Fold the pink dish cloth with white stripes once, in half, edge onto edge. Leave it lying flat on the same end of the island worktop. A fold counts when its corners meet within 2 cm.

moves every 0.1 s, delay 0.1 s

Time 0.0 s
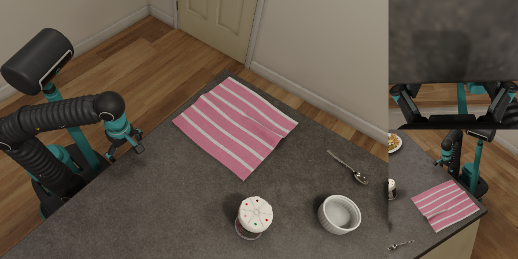C555 R443697365500600500433500426096e354677370

hold
R500498500
R500491500e500491500
R500483500e500482500
R500477500e500477500
R500473500e502478500
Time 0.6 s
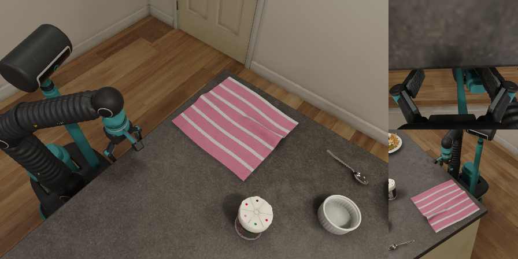C555 R443691365500600500433500426096e354671370

R500475500e502479500
R500478500e501479500
R500480500e500479500
R500479500e500479500
R500480500e499479500
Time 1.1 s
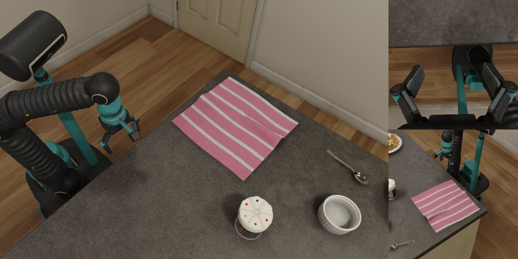C555 R443679365500600500433500426096e355660370

R500484500e498479500
R500491500e497485500
hold
hold
hold
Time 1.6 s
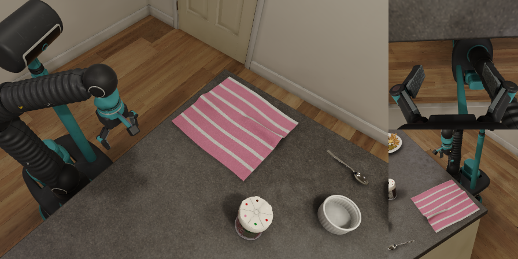C555 R443674365500600500433500426096e354654370

hold
hold
R506491506500497494460
R512483513499494489460
R515481516499491486460
R518484516499489486460
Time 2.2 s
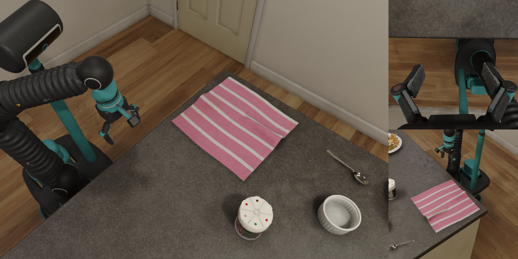C555 R446670369510599499438506422091e354654370

R523486519498487488460
R529487524498485490474
R536489527498484493500
R539490529498484495500
R542493531497484496500
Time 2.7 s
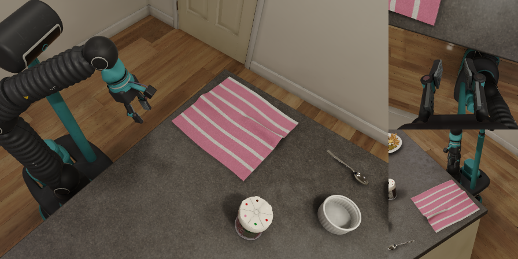C555 R461663381527596501462512408039e359653369

R542495531497484496500
R543497531498485496500
R544498531498486495500
R544500531498486494500
R543501531499486493500
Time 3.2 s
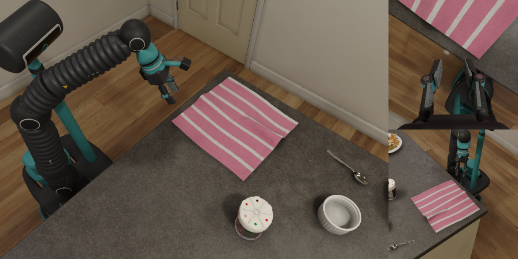C555 R484661397534594504489508401039e381654373

R543502530499486492500
R543503530499486492500
R544505531499486492500
R543505531499485491500
R542506530499485491500
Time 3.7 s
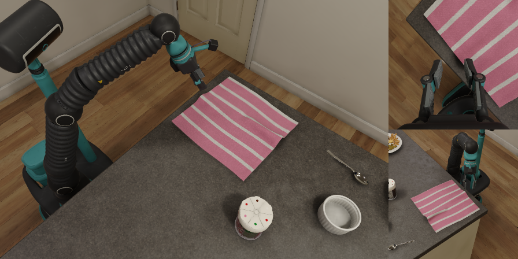C555 R507662414544589511515505401039e401660381

R541506529499486492500
R536507526499487492500
R529506521500489493500
R516502511
R506502504
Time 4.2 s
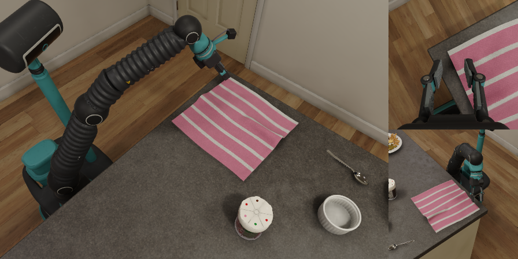C555 R526666427551584521538500407039e419669388

hold
hold
hold
R508504497500500499500
R516510495500501498500
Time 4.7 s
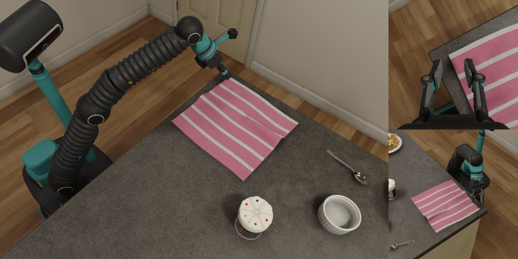C555 R526666427552583521538500407039e419669388

R519515494501502499500
R516516496501502499500
R512516497500501500500
R507514499499501501500
R503507500
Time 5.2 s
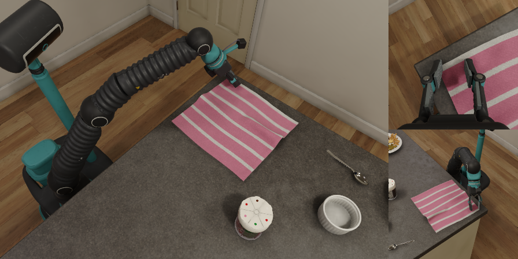C555 R534674425553582520535500406039e422671387

hold
R501504500
hold
hold
R501504500500500501490
R501504500500500501490
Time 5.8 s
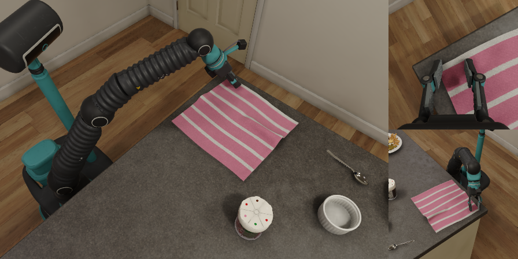C555 R534674425553582520535500406039e422671387

R501504500500500501490
hold
R501504501500500501490
R501504501500500501490
R501504501500500501490
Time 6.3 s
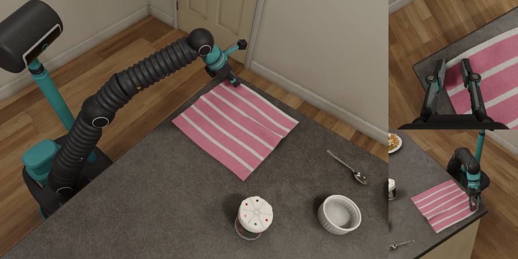C555 R534674425553583520535500406024e422671387

R501504501500500500490
R501504501500500500491
R501504500500500501494
R501504500500500501495
hold
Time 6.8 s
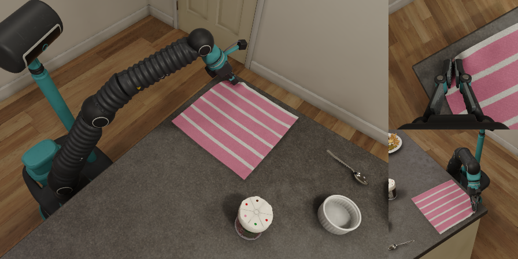C555 R534674425553583520535500406005e422671387

hold
hold
R500504501500500501490
hold
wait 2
R500496499500500498500
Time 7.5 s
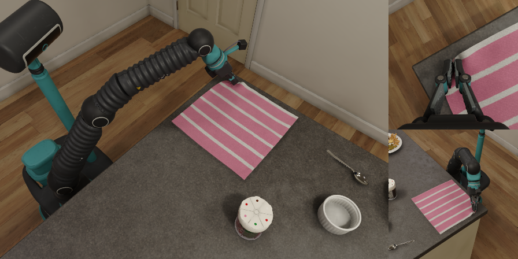C555 R534674425553583520535500406004e422671387

R500483497502500494500
R498471493505502492500
R496467489509507493500
R493468487511510497500
R491468483512512500500
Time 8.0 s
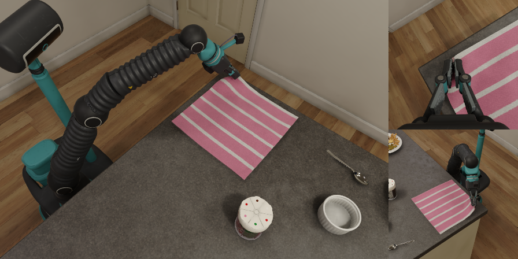C555 R533663422562575523529505404004e418668385

R488470480513513502500
R484473478513513502500
R482478476512513503500
R479482474512513504500
R478487474511513505500
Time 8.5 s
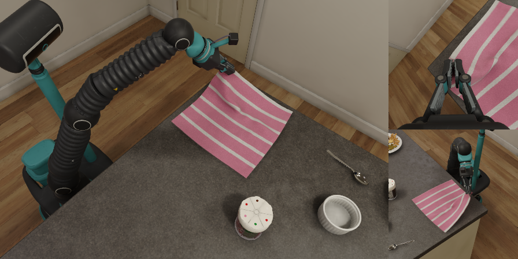C555 R526649411565572525506528404004e413665380

R476491475510513507500
R477496477509513510500
R477500478507512512500
R482502483505509510500
hold
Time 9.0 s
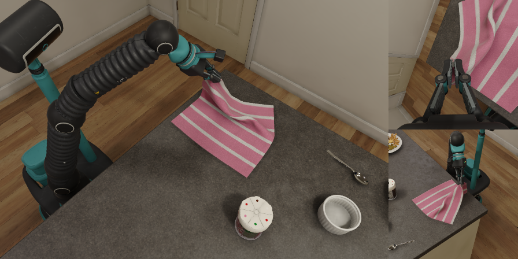C555 R513646398559578523480542412004e404660375

hold
hold
hold
R487502490505506501500
R474506481509511502500
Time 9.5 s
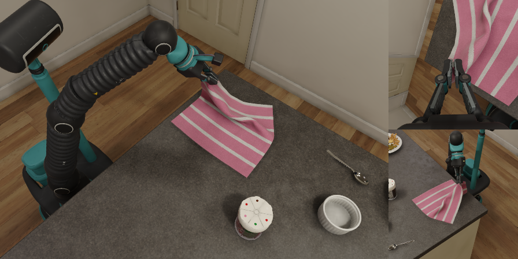C555 R512646397557579523476543413004e404660374

R466510477511513502500
R469517480511513503500
R472523479511513504500
R477527479511513504500
R483531482509511503500
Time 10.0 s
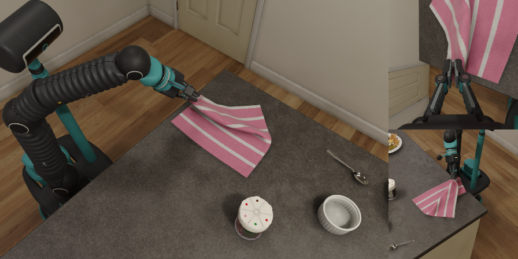C555 R496657385559576525453558434004e374653370

R487531486507508502500
R492528491504505501500
R495521495501502501500
R498512498
hold
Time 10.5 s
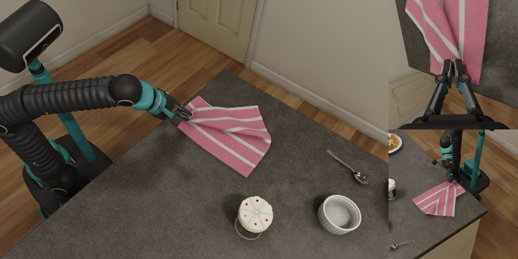C555 R492669380560576526447562441004e364653370

hold
hold
R504489504498501500500
R510477509496501500500
R516472514494501500500
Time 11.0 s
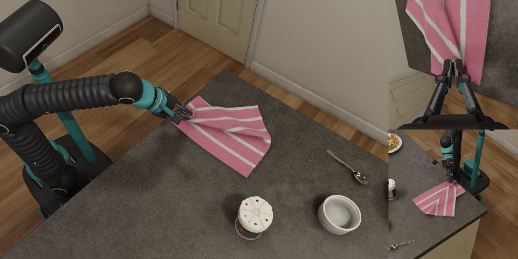C555 R493666381560576524447560440004e365653370

R520471517494501500500
R523473521494501500500
R526476523494501500500
R528481526494501500500
R528484527494501500500
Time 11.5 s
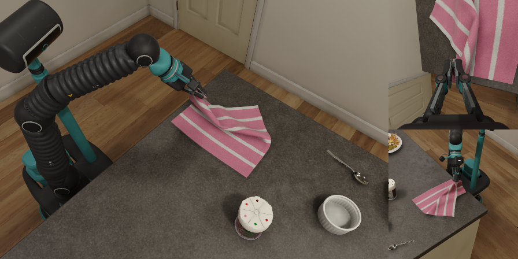C555 R504652392560579514445553435004e385655372

R526488526494501500500
R523491522496500500500
R514496513498500500500
R505499504
R500499500
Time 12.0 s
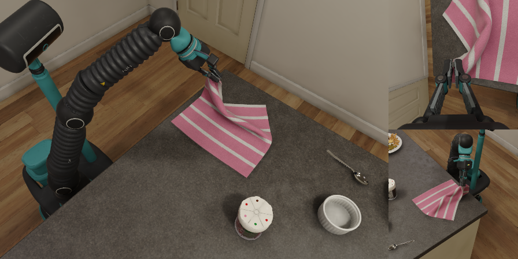C555 R515647402559580507444547432004e408663380

hold
hold
R488501489503500500500
R475503479506499500500
R466506473508498499500
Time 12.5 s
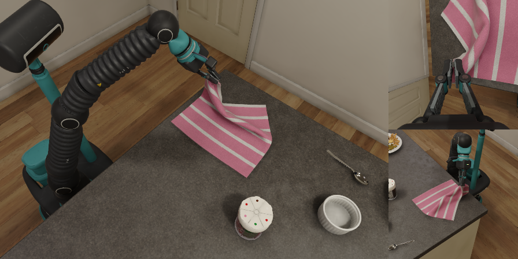C555 R510648398560579511445550434004e399659376

R469514475508499500500
R472521476508499500500
R476526477508499500500
R481530480507499500500
R486531484505499500500
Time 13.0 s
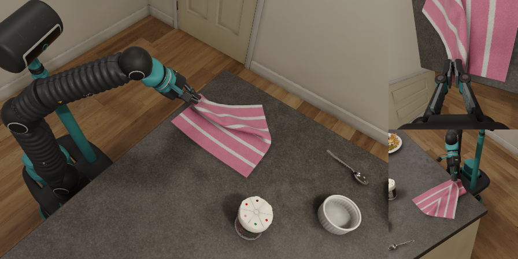C555 R497660386560576524447560440004e373653370

R492528490
R495522494
R498512497
R499504499
hold
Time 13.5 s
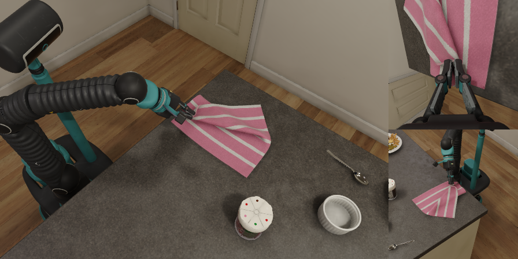C555 R494669383560576525447561441004e367653370

hold
hold
R500500500501500500532
hold
R500500500500500500500
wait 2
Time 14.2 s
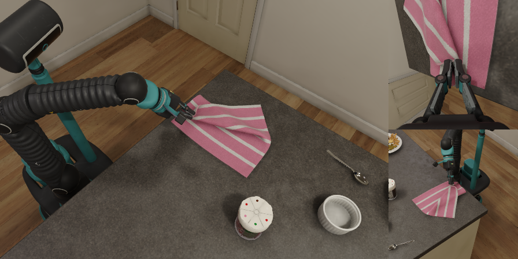C555 R494669383560576526447561441008e367653370

hold
hold
hold
R498493497
R495480494498499499500
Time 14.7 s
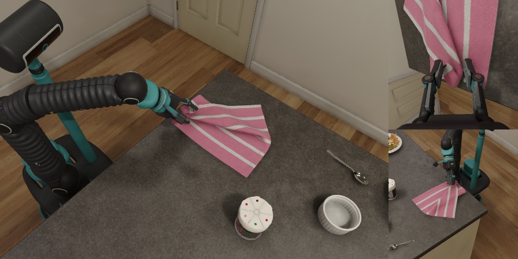C555 R494669383560576526447561441036e367653370

R497470494495496498500
R505466499490492497500
R517472503487490497500
R528481506486489496500
R536491507487489496500
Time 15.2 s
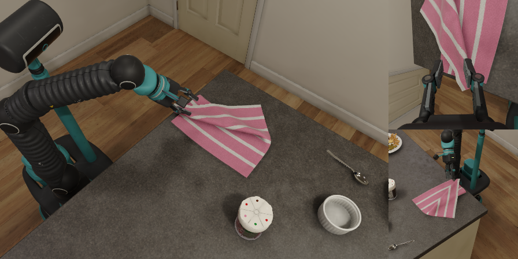C555 R498654382560577521458553427036e379654370

R539496507487489496500
R539499507486489496500
R539502507486489495500
R539504508486489495500
R538506507487489495500
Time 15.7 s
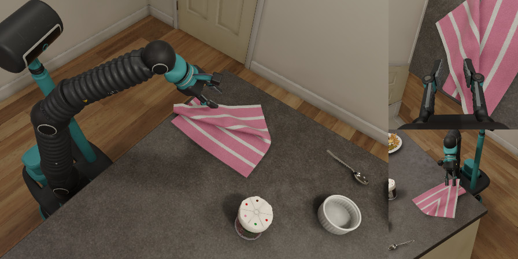C555 R518653385562577514478535409036e401659372

R537508507487489495500
R536509507487489495500
R536512507486489495500
R535515506486489495500
R532517506488491496500
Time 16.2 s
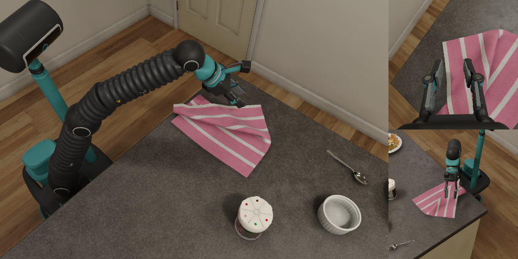C555 R535658389565575509497514401036e417666375

R528520505491493497500
R520516503495496498500
R509507501498498499500
R502500500
hold
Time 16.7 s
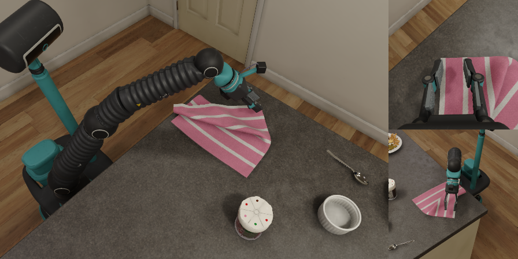C555 R548665391568573506509500400036e426672377

hold
R507510500
R514519500
R514524500
R507518500
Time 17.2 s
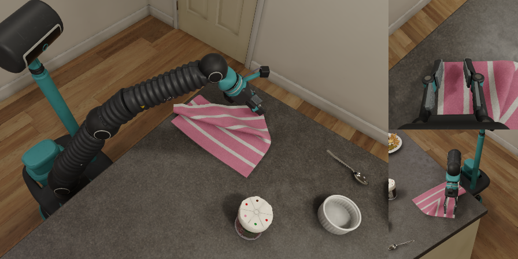C555 R552671391568573506509500400036e427673377

R502510500
R501504500
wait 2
R501503500500500500490
R501503500500500500490
R501503500500500501490
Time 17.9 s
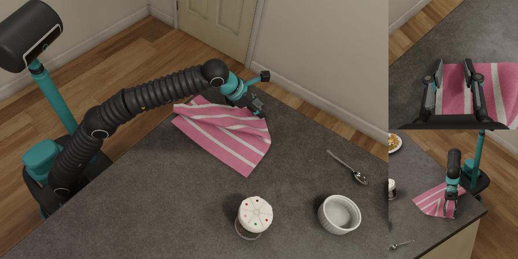C555 R552674391568573506509500400036e426672377

R501503500500500501490
R501504500500500501490
R501504500500500501490
R501504500500500501490
hold
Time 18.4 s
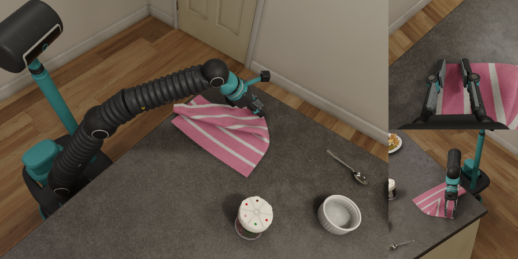C555 R553674391568573506509500400022e426672377

R501504501500500500491
R501503501500500500492
R501504500500500501492
hold
hold
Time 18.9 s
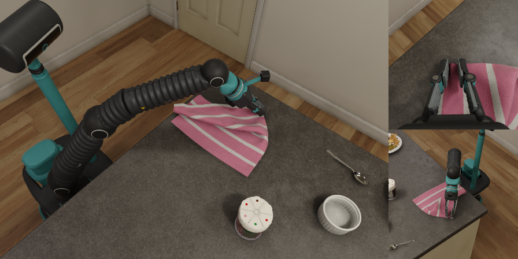C555 R553674391568573506509500400013e426672377

R501503501500500501495
R501503501500500501495
hold
R500496502502501498500
R498483507506504495500
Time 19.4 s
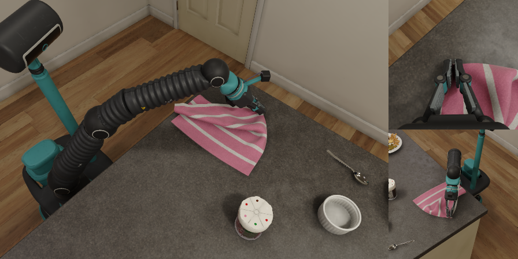C555 R553674391568573506508500400005e426672377

R495469507509506492490
R492459502511506491500
R490456491512507492500
R488459478512507494500
R486466467512507496500
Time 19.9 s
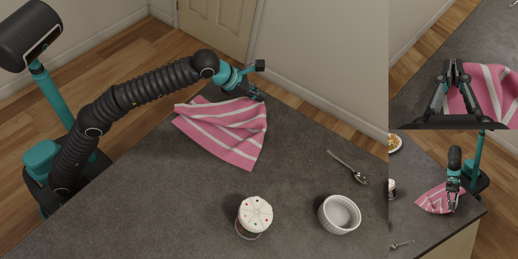C555 R550658392577563509500515401005e421669376

R485474460512507498500
R486484455511507501500
R486494452511508503500
R488503453511508506500
R489509457510507508500
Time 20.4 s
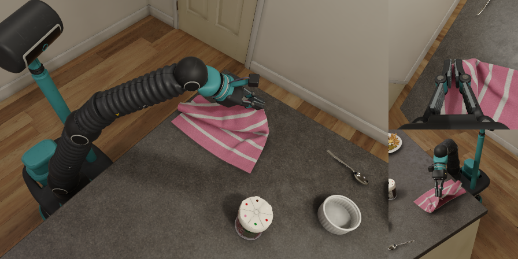C555 R542647368579560512485537408004e415665365

R493512468507505508500
R496506485
R499501497501501502500
hold
hold
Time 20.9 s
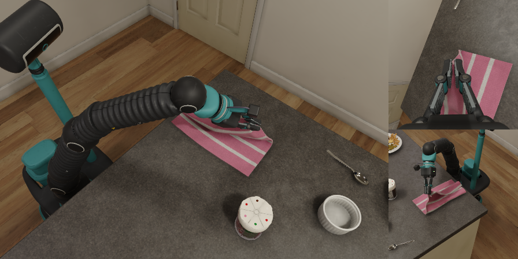C555 R539650357575565512477543413004e417666362

R500507486506505502500
R500515473512509505500
R501521468514510507500
R502523473513509509500
R502525477512509510500
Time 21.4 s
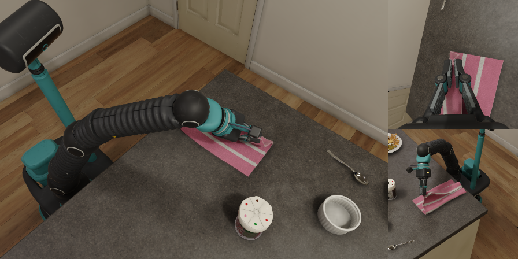C555 R539655349572568514465553422004e418667358

R500526480511508511500
R499524486508505509500
R500522491504502506500
R499513496501501503500
hold
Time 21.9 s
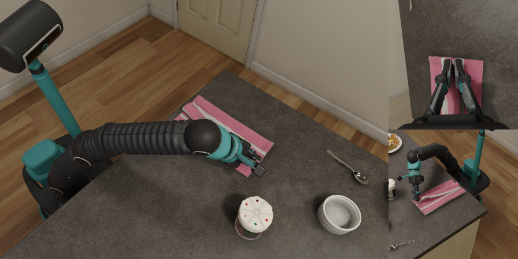C555 R540668340562576519449557436004e423671353

hold
hold
R500500500500500500532
hold
hold
hold
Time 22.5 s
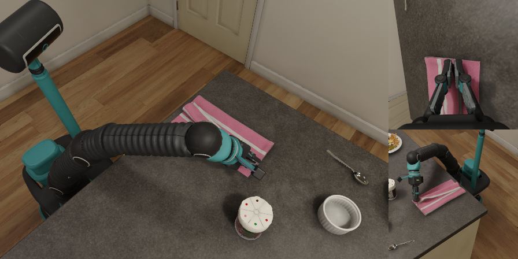C555 R539669339562577518448557436011e422671353

hold
hold
R499500498499500500500
R492500492494500501500
R483500486489501501500
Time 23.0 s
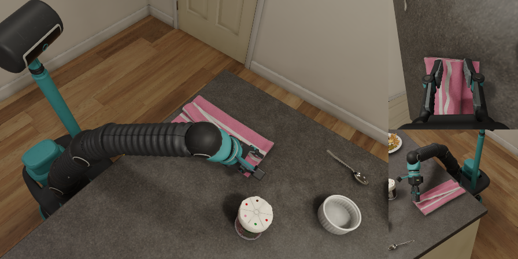C555 R538669338561578516448554434037e421670353

R476495485486502502500
R474489487484503503500
R477481497484503503500
R480474508487502502500
R485472520492501501500
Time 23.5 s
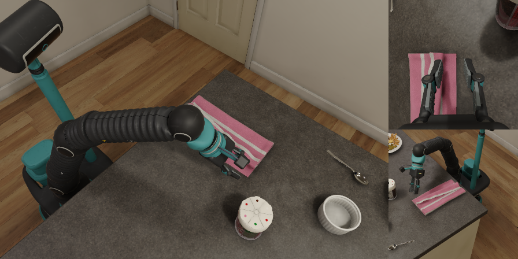C555 R526662335559581493444534425037e411664359

R487473526
R490478530
R492483529
R496491519
hold
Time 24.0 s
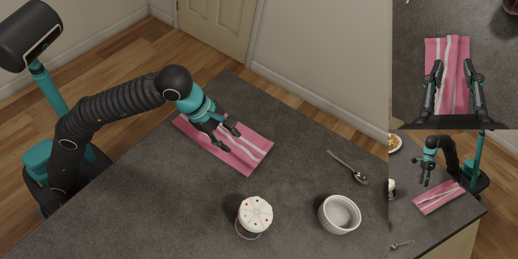C555 R521651348558581490443532424037e412664364

hold
hold
R500500500
R501500509499501500472
R502500525496501500500
R503503539494501501500
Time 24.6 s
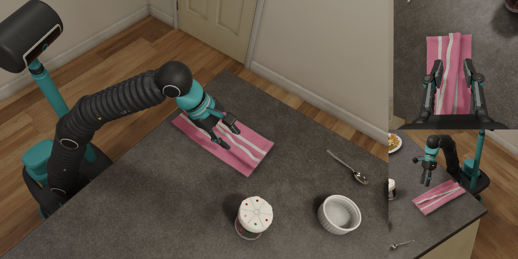C555 R522652349558581490443532424037e412664364

R504507544493502501500
R505514544494502503500
R504521542494502506500
R504528534495502509500
R502532525496502509500
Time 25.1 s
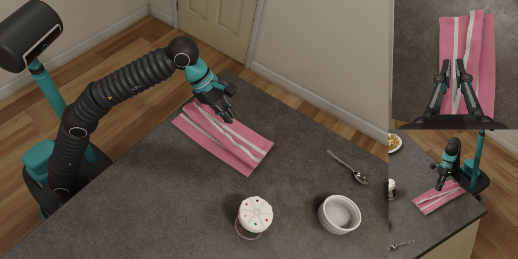C555 R524659373552582477438518423007e415666377

R500531514497501510500
R498525505498500512500
R496517497500500511500
R492508490
R486501483500500502500
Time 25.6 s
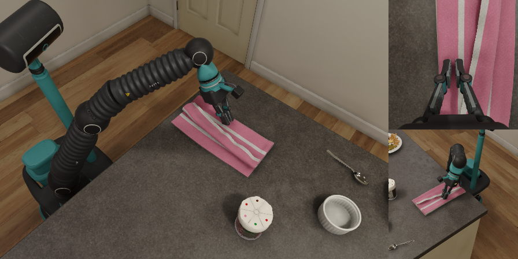C555 R524671378537589474435504424007e420669379

R481499478
R478499474
R476499472
R475498471
R474496473
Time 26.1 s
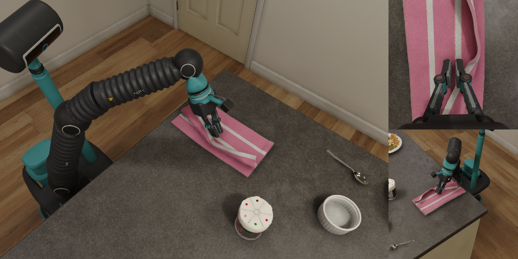C555 R513672365536590474436503424007e403660372

R474490477
R474483484
R474477494
R476474504
R479473513500500499500
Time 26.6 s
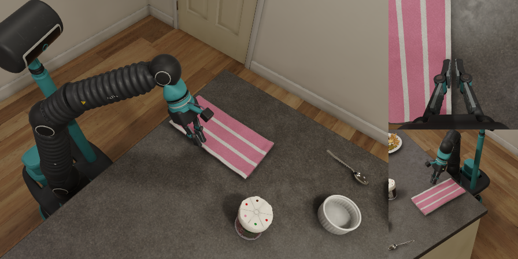C555 R499664357536590474436503424007e392656370

R481474519
R482477523500500498500
R485480526500500498500
R486481529501500498500
R487484531501500498500
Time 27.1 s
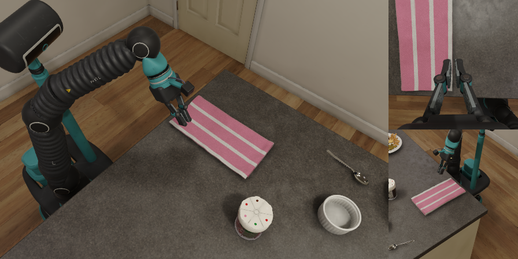C555 R490652367539588474436505424007e389656372

R487487531500500497500
R487490531500500497500
R490493524
R495497512
R499500503501500500500
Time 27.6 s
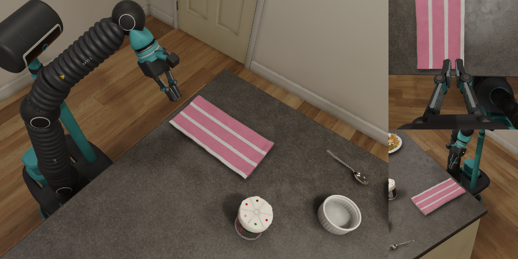C555 R484646382542587474436508424007e387655376

hold
hold
R495497505500500499540
R489494511500500497540
R487493513501500497540
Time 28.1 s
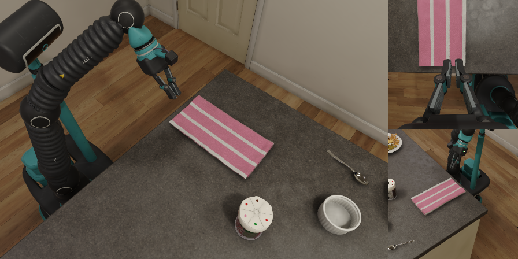C555 R482645385543586475436510424007e385655376

R490495510501500498540
R495498506500500499540
R498499502500500499540
R500500500500500500540
R499500499500500500540
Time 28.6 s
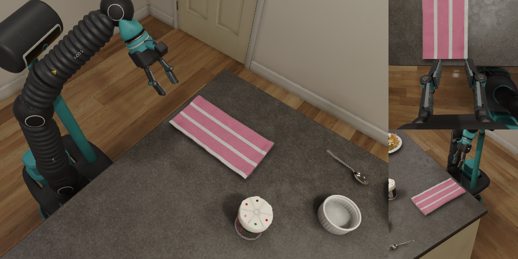C555 R479643388546585475436512424047e382655376

R500500500500500500540
R499499500500500500540
R500500500500500500530
hold
hold
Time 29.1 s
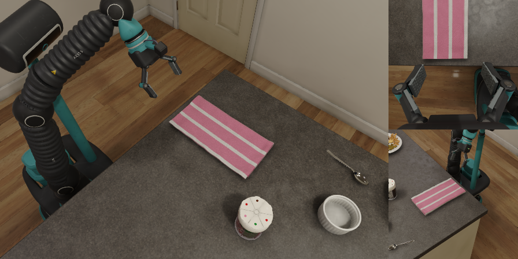C555 R479643388546585475436512424096e382654376

hold
hold
hold
hold
hold
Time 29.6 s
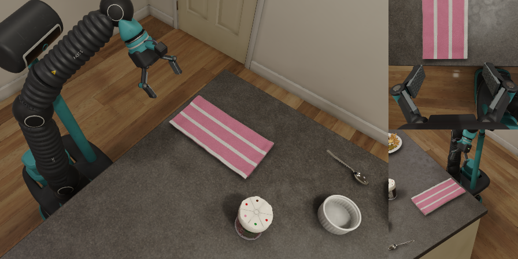C555 R479643388546585475436512424096e382654376

hold
hold
hold
hold
hold
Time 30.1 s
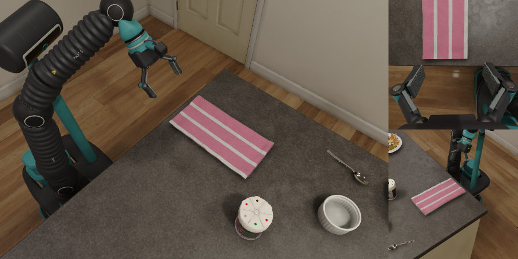C555 R479643388546585475436512424096e382654376

done
